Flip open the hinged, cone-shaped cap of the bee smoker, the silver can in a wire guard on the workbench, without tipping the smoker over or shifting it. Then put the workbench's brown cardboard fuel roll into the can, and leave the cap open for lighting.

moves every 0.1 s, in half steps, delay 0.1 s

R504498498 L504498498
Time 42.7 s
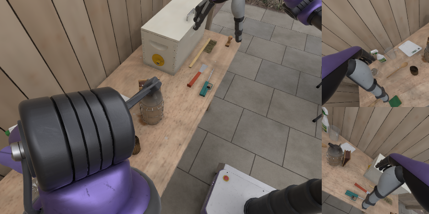C554 R569623442500600500413500549168t526482716i537682718m507683719r478684713l451681680e683612487 L454616292500600500587500451168t526518716i537318718m507317719r478316713l451319680e507629193

Rt512507502i500506498m500502500
Rt564546501i503526488m500516498r499507498l500501499
Rt600598476i507551469m500540492r498521493l495508495
Rt587641441i509558458m501560479r494551474l489518488
Rt517648418i507541467m501563465r493551471l482532473
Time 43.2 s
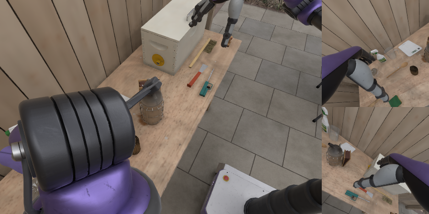C554 R569623442500600500413500550106t639603677i544734688m507737705r474722697l444691673e683612487 L454616292500600500587500451168t526518716i537318718m507317719r478316713l451319680e507628194

Rt468605437m501534477r494541470l484527474
R504498498t467548472i501509490m500518484r497516486l490515484
Rt485511495i498503496m500505495r499505495l496507491
Rt497484513i488465527m498459526r501480516l499500499
Rt487461521i484404545m499373531r504410535l503462521
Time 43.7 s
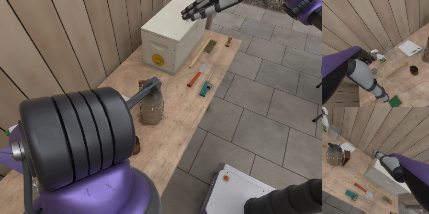C554 R569623442500600500413500550046t604673638i542734688m507756691r470744680l432707658e683612487 L454616292500600500587500451168t526518716i537318718m507317719r478316713l451319680e507628194

Rt467439518i487362533m502326472r510341494l518391513
Rt437430498i495388511m504368419r511352426l527367461
Rt430432494i501442496m504443426r508420409l522408429
Rt430432494i501484497l512472440
Rt438435487i500496499m501499496l505498474
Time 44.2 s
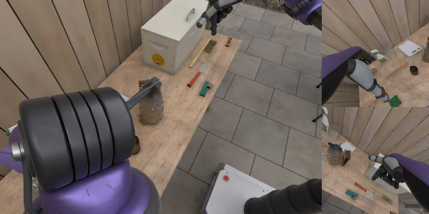C554 R569623442501600500413500550000t602646659i528595721m511576637r482570620l460567614e682612487 L455616292500600500587500451168t526518716i537318718m507317719r478316713l451319680e507628194

Rt439436486i501494499m500499496r500501495l501501490
R498500496t438433483m500499496 L505500502503498501500
R492500493499498503500t438433483m500499496r500500498l500501498e492500497 L510504506505496502500t500499500i500501500m500501500r500501500l500501500e501504497
R483504484501498506500t441436485i501495499m500500497e492502497 L521512516512490501500e504506480
R475504477501498511500t466426471i500497499m500501497e485512496 L535522525518486500500t500498501i500502501m500502500r500502500l500501501e507504465
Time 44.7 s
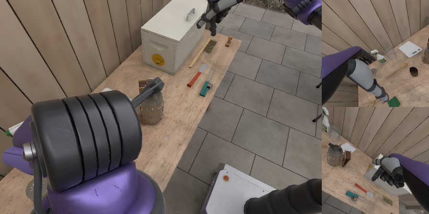C554 R567624441499600500413499549000t564638651i529590720m511575632r482570615l461568604e683611487 L456618294499600504589502455168t526517716i537319719m507318719r478317713l451321680e508629190

R465508466501496515500t477442495i501494498 L548530534523482502500t500500501i500500501m500501500r500501500e510508457
R456510457500496518500t482473496l500499500 L552536537527478500500t500498501i500502501m500503500r500502500l500501501e512516456
R452514452500494518500t483477499 L555540540529478499500t500498501i500501500m500501500r500501500e511540481
R448514452499494521500t483478497 L553540541529480499500i500501501m500502500r500502500l500501501e510556502
R446516453499494521500t483478499 L553542545528480498500r500501500e508560516
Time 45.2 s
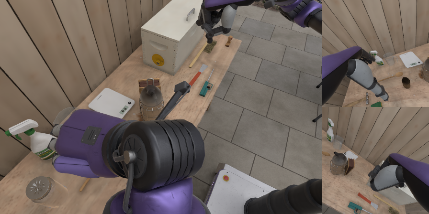C554 R553627430485599500412486545000t558603645i533565711m511576630r482570615l461567604e677616485 L469628306492596527596514476167t526515717i537324720m507320719r478319713l451321681e511635179

R448518454499494521500t483479498 L554540547528480498500t500499500i500496499
R448516452498492523500t483478499 L555542549526480498500i500500499m500501500r500501500
R444516450498492523500t483479498 L556542546523480497500i500502500l500498499
R444516450500494522500t483478499 L559544547523480497500m500502500r500502500l500501501
R446518449500494522500t483479498 L559544547524480499500t500499500i500501500m500501500r500501500l500498499
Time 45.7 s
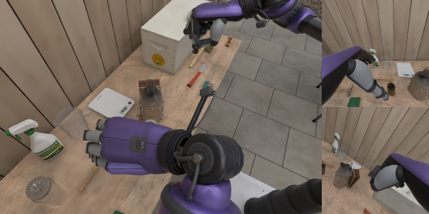C554 R537631418468595499413471540000t558603645i533565711m511576630r482570615l461567604e669625482 L483639320483586549598519502166t526514717i537323719m507321719r478321713l451321681e514651186

R446516449498494523500t483478499e480550486 L559546547524480499500m500502500r500502500l500503502
R448516452498494523500t483479498 L558544550526480498500t500498500i500502500r500501500l500498499e517566561
R447516455498494523500t483478499 L557544552524480499500m500502500r500502500l500504502
R445516451498492523500t483479498 L557546552524480499500t500498500i500502500r500501500l500499499
R445516451498492523500t483478499 L559546551524480499500m500502500r500502500l500503502
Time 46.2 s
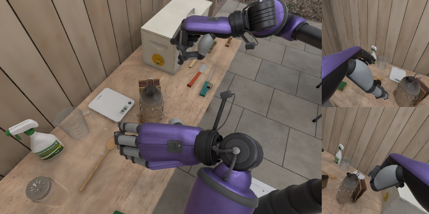C554 R519636404451587496417455534000t558603645i533565711m511576630r482570615l461567604e662635477 L498651335467569565594516530160t527511717i537326719m507324719r478323713l451323682e519669202

R447516450498494523500t483479498 L559548551524480499500t500498500i500501500m500501500r500501500l500497498e536568574
R447516450498494523500t483478499 L557550552524478499500m500502500r500502500l501504502e538564573
R447516450498494523500t483479498 L555550553526478498500i500501500m500501500l500498499e545566574
R452518457499494521500t483478499 L551556559526480498500i500501500m500502500r500502500l501505503e553568572
R461514466500496518500t483479498 L543564566524480499500t500499500i500501500l500498499e559568567
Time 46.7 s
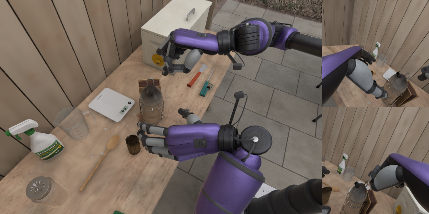C554 R504640393439579493423444530000t558603645i533565711m511576630r482570615l461567604e655647470 L510662348453553571586507551157t527509717i537327719m507326719r478325713l451323682e530687224

R473506473499496516500t483478499 L525570573521484501500i500501500m500502500l500504502e577580558
R485504483t483479498 L506572575516488501500r500501500e602596548
R493502490499498507500t483478499 L491568571511494499500e589580532
Rt483479498 L477558558506496499500e551540517
R501498497499500503500t483478499 L474542542504500500500e518514505
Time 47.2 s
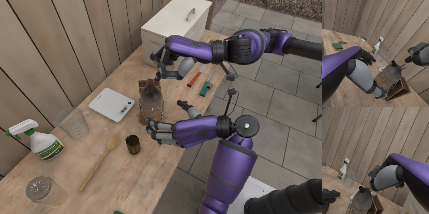C554 R499641389434574492427438528000t558603645i533565711m511576630r482570615l461567604e654652467 L509679368444543571579501562154t527508717i537328719m507328719r478327713l452330686e550705238

Rt483479498 L479526526e503504496
Rt483478499 L489512510
Rt483479498 L496502502
Rt483478499
R504498498t483479498
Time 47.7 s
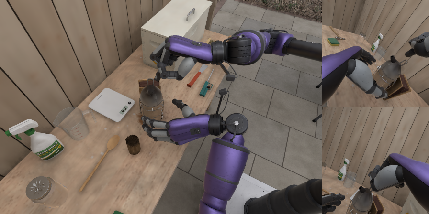C554 R499641389433574491427438529000t558603645i533565711m511576630r482570615l461567604e654653467 L506683372445543572579500561154t527508717i537328719m507328719r478327713l452330686e551706237

Rt483478499
Rt483479498
Rt483478499
R503496496t483479498 L504496498
R505496496t483478499 L504494498
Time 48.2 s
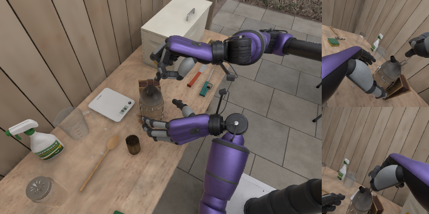C554 R499641389433574491427438529000t558603645i533565711m511576630r482570615l461567604e654653467 L506683371445543572579500561154t527508717i537328719m507328719r478327713l452330686e551706237

Rt483479498
Rt483478499
Rt483479498
Rt483478499 L500500500
R499504498t483479498 L496502506
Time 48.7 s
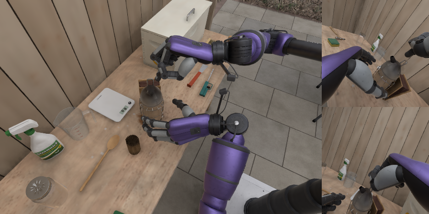C554 R500641389433574491427438529000t558603645i533565711m511576630r482570615l461567604e654653467 L506683372445543572579500561154t527508717i537328719m507328719r478327713l452330686e551706238

R496512500t483478499 L488508517r500501500
R494526501t483479498 L477518531e497494517
R492534502t483478499e504520494 L467526543e495490522
R491536500t483479498e503522492 L466528548e499490525
R493534499t483478499e502524490 L467526545t500495500i500505500m500504500r500505500l500505502e500492527
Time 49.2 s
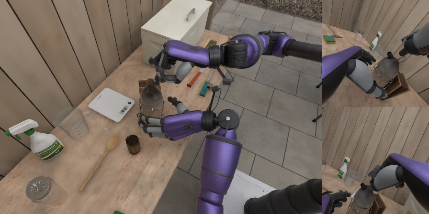C554 R497649389434574491427438529000t558603645i533565711m511576630r482570615l461567604e655656466 L498690382445543572579500561154t527508717i537328719m507328719r478328713l452330686e551705242

R495528498t483479498e500522491 L476518532t500487500i500513500m500512500r500513500l500512505e500494522
R496520497t483478499e498516492 L486510520t500487500i500512500m500512500r500513500l500512505e499494516
Rt483479498 L495502509t500488500i500512500m500512500r500513500l499512502
Rt483478499 Lt499488500i500512500m500512500r500512500l500510501
Rt483479498 Lt499488500i500512500m500512500r500512500l500503500
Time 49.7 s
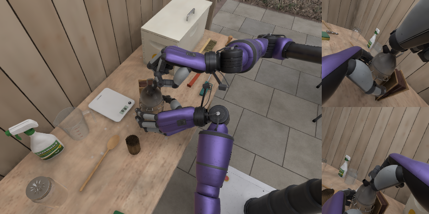C554 R496653389433574491427438529000t558603645i533565711m511576630r482570615l461567604e656659465 L495692387445543572579500561119t527491718i536346719m507344719r478346713l452350692e551704245

Rt483478499 Lt500496500i501500500m500501500r500504500
R502500499t483479498 Li500498500m500499500l500496500
R502502504t483478499 Lt500494500i500501500m500500499
R503504510t483479498 Lt500489500i500506500m500503499
R502498517498500501500t483478499 Lm500504500
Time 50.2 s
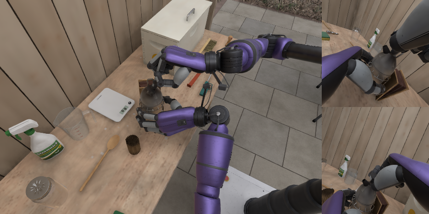C554 R496654390433574492427438529000t558603645i533565711m511576630r482570615l461567604e656659466 L495692387445543572579500561112t527486718i537351719m507346719r478350712l452347691e551704245

R500492522496502500500t483479498 Lt500487500i500508500m500508500r500505500l500505500
R499488534490504503500t483478499 Lt500487500
R497488544485506505500t483479498
R496494555480506505500t483478499i496521508 Lr500502500
R496502560478508506500t483479498i496523509e529522504
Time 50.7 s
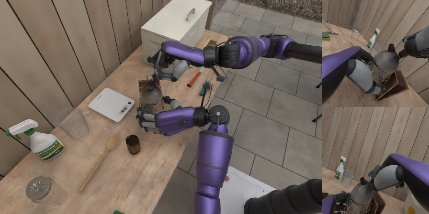C554 R495651400431571486430440538000t558603645i533565711m511576630r482570615l461567604e662661468 L495692387445543572579500561110t527485718i537352719m507347719r478353713l452352691e551704245

R495510558477508507500t483478499i495525509
R497514557479510508500t483479497i495527510
R499524556479510508500t483478499i495530510
R499532552479510508500t483478497i494531511
R497540548479510508500t483478499i494533511e523548484
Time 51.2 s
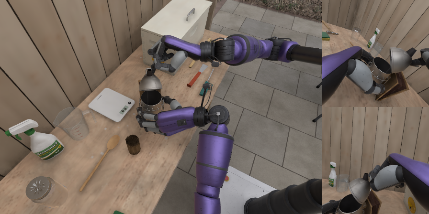C554 R493655415427564476436446555000t558603645i533568712m511576630r482570615l461567604e672669468 L495692387445543572579500561110t527485718i537352719m507347719r478353713l452352691e551704245

R496548542479510508500t483478497i494534511
R498552532481508507500t483478499i494536511
R500550522483508506500t483478497i494536511
R499538512487508504500t483477499i494537511
R499524503493506504500t483477497i493538510
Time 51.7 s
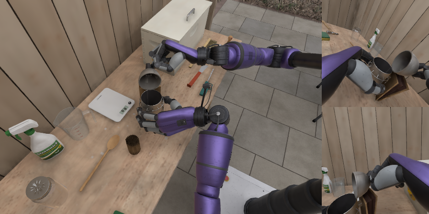C554 R492666423422555470441454567000t558605645i532572714m511576630r482570615l461567604e679681464 L495692386445543572579500561110t527485718i537352719m507347719r478353713l452352691e551704245

R501512497498504501500t483477499i493538510
Rt483477497
Rt483477499
Rt483477497i494535509
R504502498t483477499 Lt500490500i500505500m500505500r500501500
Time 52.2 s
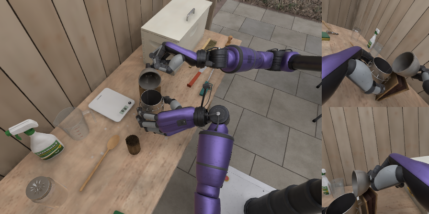C554 R492667423421554470443455568000t558605645i532574714m511576630r482570615l461567604e679683463 L495692386445543572579500561110t526485718i537352719m507347719r478353713l452352691e551704245

R512500501t483477497 Lt500497500i500502500m500502500
R524494504t483477499i494534509 Lt500501500i500499500m500499500r500499500l500499500
R545486509t483477497e524488517 Lt500502500i500498500m500498500r500497500l500497500
R561476515t483477499i494533509e537480526 L505496497t500503500i500496500m500497500r500496500
R568460520t483477497i497518506e545470533 L511490490t500504500i500496500m500496500r500495500l500496500
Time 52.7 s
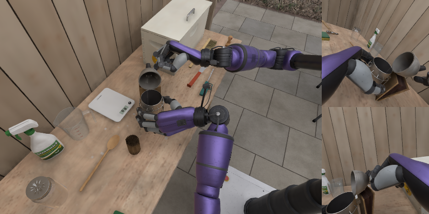C554 R501665426421554471444454569000t558605645i532573714m511576630r482570615l461567604e687681467 L495692386445543572580500561115t526488718i537350719m507344720r478351713l452349691e551704245

R568448525t483477499i498512504e544458539 L518484478t500512500i500486500m500487500r500485500l500486496
R560434526t483477497i498512505e534448541 L533474455t500519500i499481500m500478499r500478500l500480493
R550424529t483477499e522440540 L547464437i499483500m500485500r500483500l500483494
R548420530t483478497i497517507e521436539 L551454426i500491500m500496500r500491500
R553424534t483477499e532436538 L546448422497502499500i500498500
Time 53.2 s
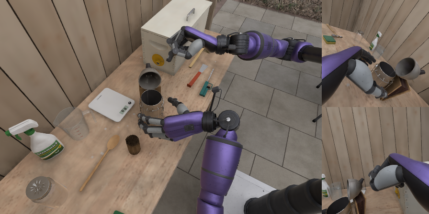C554 R516648434421554471444454569000t558604645i534562709m511576630r482570615l461567604e699669477 L504684373445543572580500561156t526508717i536328719m507325719r478328713l452327684e551706238

R563432542t483478497i497519508e546438535 L524444417495508498500m500503500e504514449
R569442544t483477499i496519508e558442532 L494440411489514496500i500501500e494508434
R566456543t483478497i496519508e561450524 L463446411487518495500l499498499e462482414
R556470542t483477499i496519508e555460517 L441450415484522495500e443458401
R541486533t483478497i497519508e538474510 L426466418483524493500e444450385
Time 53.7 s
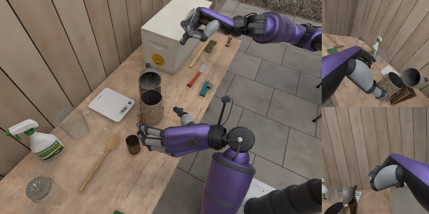C554 R533634446421554471443454568000t558604645i534562709m511576630r482570615l461567604e718654485 L499670349462554575589501545154t526508717i536328720m507328719r478327713l452329685e544703217

R528492520t483477499i496519508e518486505 L423478415482524495500e452446374
R514496506500500500500t483478497i496519508e496498502 L426498414482522495500e466448367
Rt483477499i496520508 L431514414482522495500e480450369
Rt483478497 L436526420485520496500e494454378
Rt483477499i496519508 L441530431487516497500e500458400
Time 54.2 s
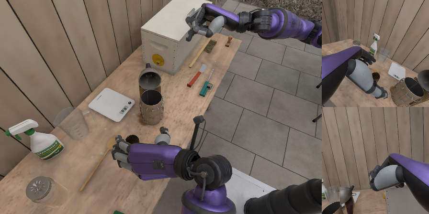C554 R536634448421554471443454568000t558604645i534562709m511576630r482570615l461567604e723651486 L483673329482567572597500524154t526508718i537328720m507328719r478327713l452329685e536688180

Rt483478497i496519508 L457524448490510498500e500470437
R504498498t483477499 L473514467494504501500e499484471
Rt483478497i496519508 L488506484
Rt483477499i496519508
Rt483478497
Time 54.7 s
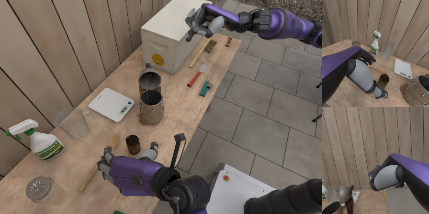C554 R536634448421554471443454568000t558604645i535560707m511576630r482570615l461567604e723651486 L477678321488571570598500517154t526508718i537328720m507328719r478327713l452329685e537683168

Rt483477499i495524511
Rt483478497
Rt483477499i496519508
Rt483478497i497517507 L501500497
Rt483478499
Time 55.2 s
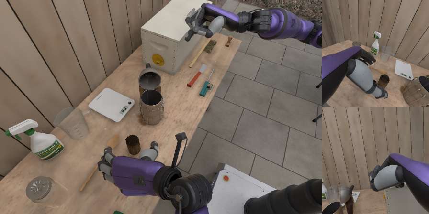C554 R536634448421554471443454568000t558603645i534565710m511576630r482570615l461567604e723651486 L477678321487571569598500518154t526508718i537328720m507328719r478327713l452329685e537683169

Rt483479497
Rt483478499
Rt483478497
Rt483478499
Rt483478497 Li500499500m500502500
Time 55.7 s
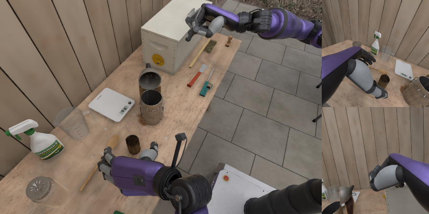C554 R536634448421554471443454568000t558603645i534563709m511576630r482570615l461567604e723651486 L476678321487571569598500518154t526508718i537328720m507328719r478327713l452329685e537683169

Rt483478499 Lt500503500i497497500m500525497r500513500l500501500
Rt483478497 Lt500506499i494493499m501571470r501561487l503533507
Rt483478499 Lt500509499i491492498m502583437r503594448l510584488
Rt483478497 Lt500507499i493494498m503563419r504582419l511598442
Rt483478499 Lr502538421l507560415
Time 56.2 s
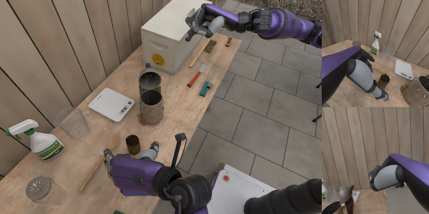C554 R536634448421554471443454568000t558603645i534563709m511576630r482570615l461567604e723651486 L477678321487571569598500518122t526518716i527319717m510421644r481429645l462430651e537683169

Rt483478497 Lr501507456l502516439
Rt483478499 Lm501501493r501499484l499495475
Rt483478497 Lr501500496l501498494
Rt483478499
Rt483478497 Lr500500499l501500497
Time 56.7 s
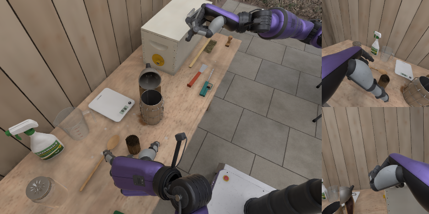C554 R536634448421554471443454568000t558603645i534563709m511576630r482570615l461567604e723651486 L476678321487571569598500518121t526518716i527318717m511424630r482430616l463431607e537683169

Rt483478499
Rt483478497
Rt483478499
Rt483478497
Rt483478499
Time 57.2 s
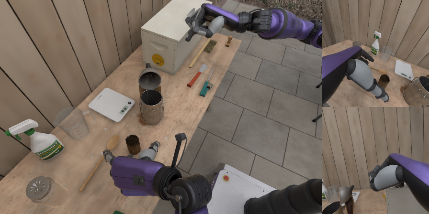C554 R536634448421554471443454568000t558603645i534563709m511576630r482570615l461567604e723651486 L476678321487571569598500518121t526518716i527318717m511424630r482430616l462431605e537683169

Rt483478497
Rt483478499
Rt483478497
Rt483478499 Lt500498501i500508502
Rt483478497 L500502504t500490501i500518502
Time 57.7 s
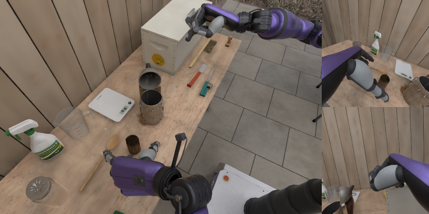C554 R536634448421554471443454568000t558603645i534563709m511576630r482570615l461567604e723651486 L476678321487571569598500518118t526518716i527323719m511424630r482430616l462431605e537683169

Rt483478499 L500506513t500488502i500518502
Rt483478497 L498516528t500487501i500513500
Rt483478499 L495524540i500511500
Rt483478497 L493534550i500511500
Rt483478499 L494540552i500512500
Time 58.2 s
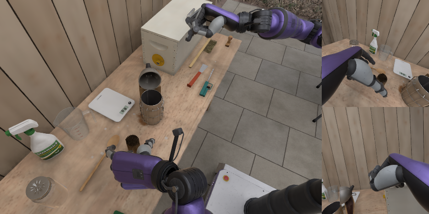C554 R536634448421554471443454568000t558603645i534563709m511576630r482570615l461567604e723651486 L475685332488571569598500518090t526502719i527347720m511424630r482430616l462431605e536687177

Rt483478497 L493542541t500498498i500511500e504522545
Rt483478499 L498542528t500491500i500511500
Rt483478497 L499534512t500489500i500505500
Rt483478499 L503526505t500489500i500505500
Rt483478497 L501512502t500490500
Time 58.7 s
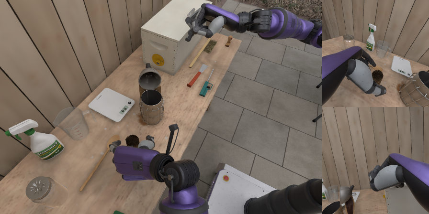C554 R536634448421554471443454568000t558603645i534563709m511576630r482570615l461567604e723651486 L474694337487571569598500518072t526490718i527360720m511424630r482430616l462431605e539692182

Rt483478499 Lt500490500
Rt483478497 Lt500490500
Rt483478499 Lt500490500i500503500
Rt483478497 Lt500490500i500511500
Rt483478499 Lt500489500i500512500
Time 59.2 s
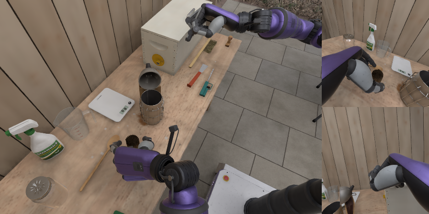C554 R536634448421554471443454568000t558603645i534563709m511576630r482570615l461567604e723651486 L473695337487571569598500518052t526474718i527368720m511424630r482430616l462431605e539692182

Rt483478497 Lt500490500i500512500
Rt483478499 Lt500490500i500511500
Rt483478497 Lt500490500i500505500
Rt483478499 Lt500500499i500502499
Rt483478497 Lt500497499i500506499m500500498r500499498l501500497
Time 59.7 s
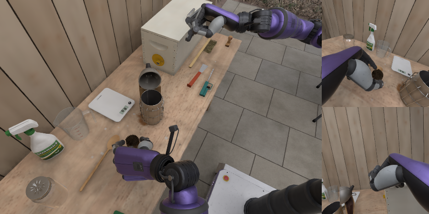C554 R536634448421554471443454568000t558603645i534563709m511576630r482570615l461567604e723651486 L473695337487571569598500518040t526466718i527376720m511424630r482430616l462431605e539692182

Rt483478499 Lt501493498i501511498m500501494r500500495l501500495
Rt483478497 Lt501489498i501511498r500500495l501499495
Rt483478499 Lm500500494r500500495l501499496
Rt483478497 Lt500486499i501513498m500500494r500499495l501499496
Rt483478499 Lm500500494r500499495l501499496
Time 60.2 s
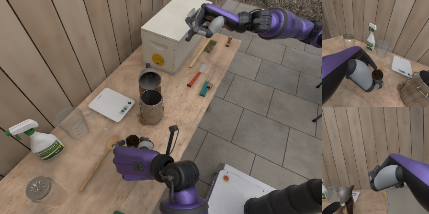C554 R536634448421554471443454568000t558603645i534563709m511576630r482570615l461567604e723651486 L473695337487571569598500518039t526466718i527378720m511425620r483429608l463430597e539692182

Rt483478497 Lm500500495r500499495l501499496
Rt483478499 Lt501487498i501514497m500500495r500499495l500499496
Rt483478497 Lm500500495r500499495l500499496
Rt483478499 L502488499m500499495r499499495l500499496
Rt483478497 L504476500
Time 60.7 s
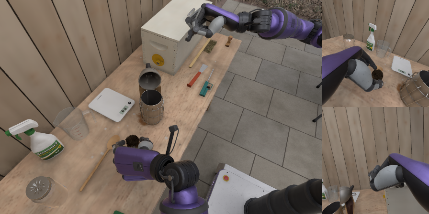C554 R536634448421554471443454568000t558603645i534563709m511576630r482570615l461567604e723651486 L473693337487571570598500519039t526466718i526378720m511424612r483428600l462428591e539692182

Rt483478499 L504450503m500498498r499498498l500499497
Rt483478497 L503428505m500497498r500497498e465472537
Rt483478499 L497410513e454462552
Rt483478497 L493402521e452458566
Rt483478499 L491402536497502499500e453456581
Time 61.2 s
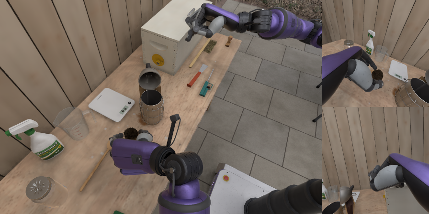C554 R536634448421554471443454568000t558603645i534563709m511576630r482570615l461567604e723651486 L472673341486570570598500519040t526466718i526378720m511421609r483426598l462427589e531686190

Rt483478497 L488404548e456456591
Rt483478499 L485414561e460458595
Rt483478497 L484426568e467460596
Rt483478499 L486436576e475462599
Rt483478497 L490440583e482464600
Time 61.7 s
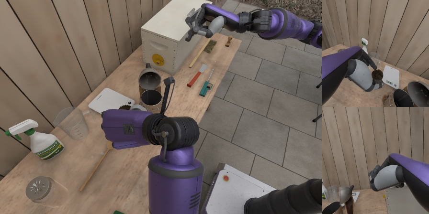C554 R536634448421554471443454568000t558603645i534563710m511576630r482570615l461567604e723651486 L468653359488572568598499518040t526466718i526378720m511421609r483426598l462427589e521673214

Rt483478499 L500446587e490468598
Rt483478497 L513454585e497474593
Rt483478499 L533468573e505484582
Rt483478497 L552478561e511494568
Rt483478499 L569488546e516506555
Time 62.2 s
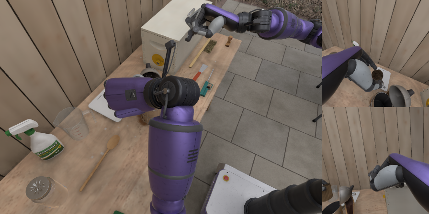C554 R536634448421554471443454568000t558603645i534563709m511576630r482570615l461567604e723651486 L475644380488572569598500518040t526466718i526378720m511421609r483426598l462427589e519665237

Rt483478497 L576496532e517512543
Rt483478499 L577504520e516516532
Rt483478497 L573504513e515516526
Rt483478499 L557504508e511512519
Rt483478497 L539504507
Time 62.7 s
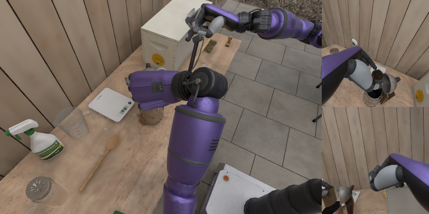C554 R536634448421554471443454568000t558603645i534563709m511576630r482570615l461567604e723651486 L492644384485570570598501519040t526466718i526378719m511421609r483426598l462427589e523668246

Rt483478499 L520502504
Rt483478497 Lt500487498r499499499
Rt483478499
Rt483478497
Rt483478499 L504498498
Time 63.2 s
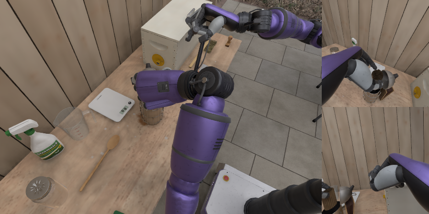C554 R536634448421554471443454568000t558603645i534563709m511576630r482570615l461567604e723651486 L494645385487571569598500518040t526466718i526378719m511421609r482425598l461427589e523668247

Rt483478497 L504506498
Rt483478499 L503516496
Rt483478497 L502534495
Rt483478499 L502548495
Rt483478497 L501558497e513536471
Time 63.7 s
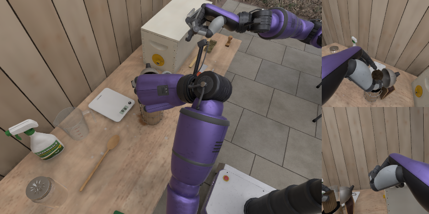C554 R536634448421554471443454568000t558603645i534563709m511576630r482570615l461567604e723651486 L494652384487571569598500518040t526466718i526378719m511421609r482425598l461427589e525673244

Rt483478499 L502562499e514534473
Rt483478497 L504560498e514536475
Rt483478499 L505558496e516534479
Rt483478497 L503542496e513526485
Rt483478499 L504526498t501489498i502511498e509514491
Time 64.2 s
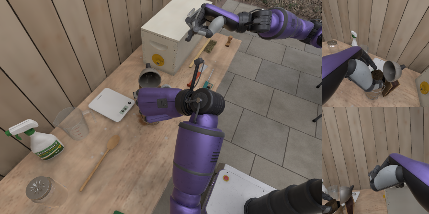C554 R536634448421554471443454568000t558603645i534563709m511576630r482570615l461567604e723651486 L494668384487571570598500518041t525466718i526378719m511421609r482425598l461427589e528681237

Rt483478497 L504512500t500495499i501505499
Rt483478499 Lt500501500i500499500l500500501
Rt483478497 Lt500502500i499498500l500500501
Rt483478499 Lt500503500i500497500l501500500
Rt483478497 Lt500504500i500496500l501500500
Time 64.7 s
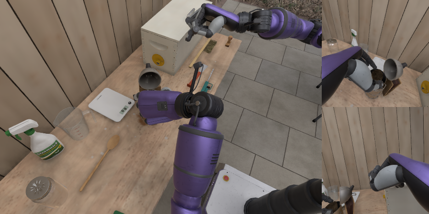C554 R536634448421554471443454568000t558603645i534563710m511576630r482570615l461567604e723651486 L494670384487571569598500518045t525469718i526375720m511421609r482425598l461427589e529682237

Rt483478499 Lt501504500i501492500m500502507r500503506l502503504
Rt483478497 Lt501500500i500494500m500503512r500502507l501502505
Rt483478499 Lt501498500m500503513r500503512l501503510
Rt483478497 Lt500497500m499500511r500502509
Rt483478499 Lt500498500m499500508r500500506l501501504
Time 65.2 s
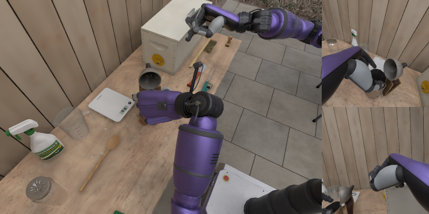C554 R536634448421554471443454568000t558603645i534563710m511576630r482570615l461567604e723651486 L494669384487571569598500518047t526469718i526368720m511424624r482429610l462431599e529681237

Rt483478497 Lr500500504l501500503
Rt483478499 Lm500500503r500500504l501500503
Rt483478497
Rt483478499 Lr500501502l501500503
Rt483478497 Ll501501502
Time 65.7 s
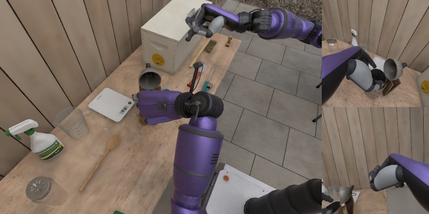C554 R536634448421554471443454568000t558603645i534563710m511576630r482570615l461567604e723651486 L494669384487571569598500518046t526469718i526368720m511424629r483429615l462431603e529681237

Rt483478499
Rt483479497
Rt483478499 L504496498
Rt483478497
Rt483478499
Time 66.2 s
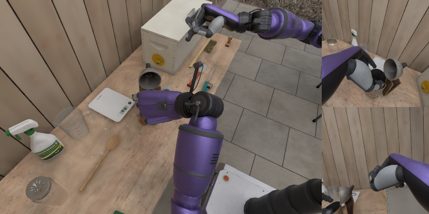C554 R536634448421554471443454568000t558603645i534563710m511576630r482570615l461567604e723651486 L494669384487571569598500518046t526469718i526368720m511424629r483430615l463432604e529681237

Rt483478497
Rt483478499
Rt483479497 L502494499
Rt483478499 L502486499
Rt483478497 L504472498
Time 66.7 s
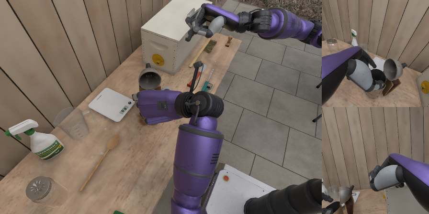C554 R536634448421554471443454568000t558603645i534563710m511576630r482570615l461567604e723651486 L494668384487571569598500518046t526469718i526368720m511424629r483430615l463432604e528681237

Rt483478499 L504452498
Rt483479497 L505432497t500501500i500499500e484466526
Rt483478499 L509416491e478456528
Rt483478497 L514410484t500503500i500497500e480454528
Rt483478499 L521410474e482458522
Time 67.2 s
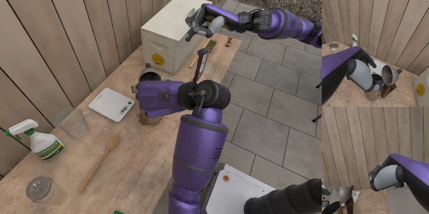C554 R536634448421554471443454568000t558603645i534563710m511576630r482570615l461567604e723651486 L496648382487570570598500519049t526470718i526366720m511424630r483430615l463432604e524672243

Rt483479497 L526416467t500503500i500497500e484462517
Rt483478499 L528432466e487470511
Rt483478497 L523448473t500502500e490476507
Rt483478499 L516464483i500499500
Rt483479497 L513478489
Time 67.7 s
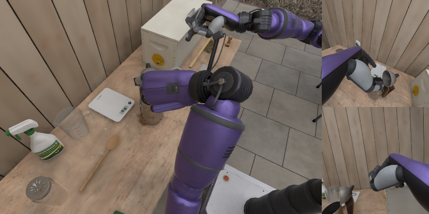C554 R536634448421554471443454568000t558603645i534563710m511576630r482570615l461567604e723651486 L501633374487571570598500519053t526473718i526363720m511424630r483430615l463432604e521664246

Rt483478499 L506488495
Rt483478497
Rt483478499
Rt483479497
Rt483478499
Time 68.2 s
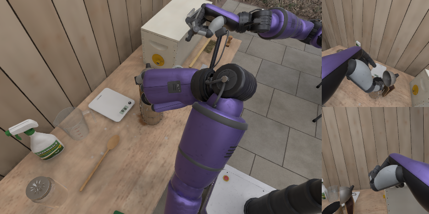C554 R536634448421554471443454568000t558603645i534563710m511576630r482570615l461567604e723651486 L502633374487571569598500518053t526473718i526363720m511424630r483430615l463432604e521663246

Rt483478497
Rt483478499
Rt483479497
Rt483478499
Rt483478497
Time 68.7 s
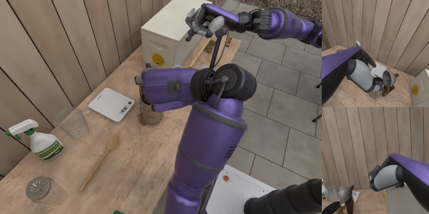C554 R536634448421554471443454568000t558603645i534563710m511576630r482570615l461567604e723651486 L502633374487571569598500518053t526473718i526363720m511424630r483430615l463432604e521663246

Rt483478499
Rt483479497
Rt483478499
Rt483478497
Rt483478499
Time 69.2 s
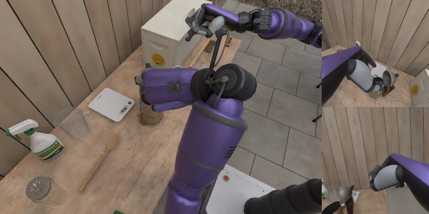C554 R536634448421554471443454568000t558603645i534563710m511576630r482570615l461567604e723651486 L502633374487571569598500518053t526473718i526363720m511424630r483430615l463432604e521663246

Rt483479497
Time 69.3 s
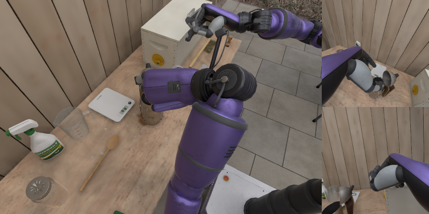C554 R536634448421554471443454568000t558603645i534563710m511576630r482570615l461567604e723651486 L502633374487571569598500518053t526473718i526363720m511424630r483430615l463432604e521663246

Rt483478499
Rt483478497
Rt483478499
Rt483479497
Rt483478499
Rt483478497
Rt483478499
Rt483479497
Rt483478499
Rt483479497
Rt483478499
Rt483479497
Rt483478499
Rt483479497
Rt483478499
Rt483479497
Rt483478499
Rt483479497
done
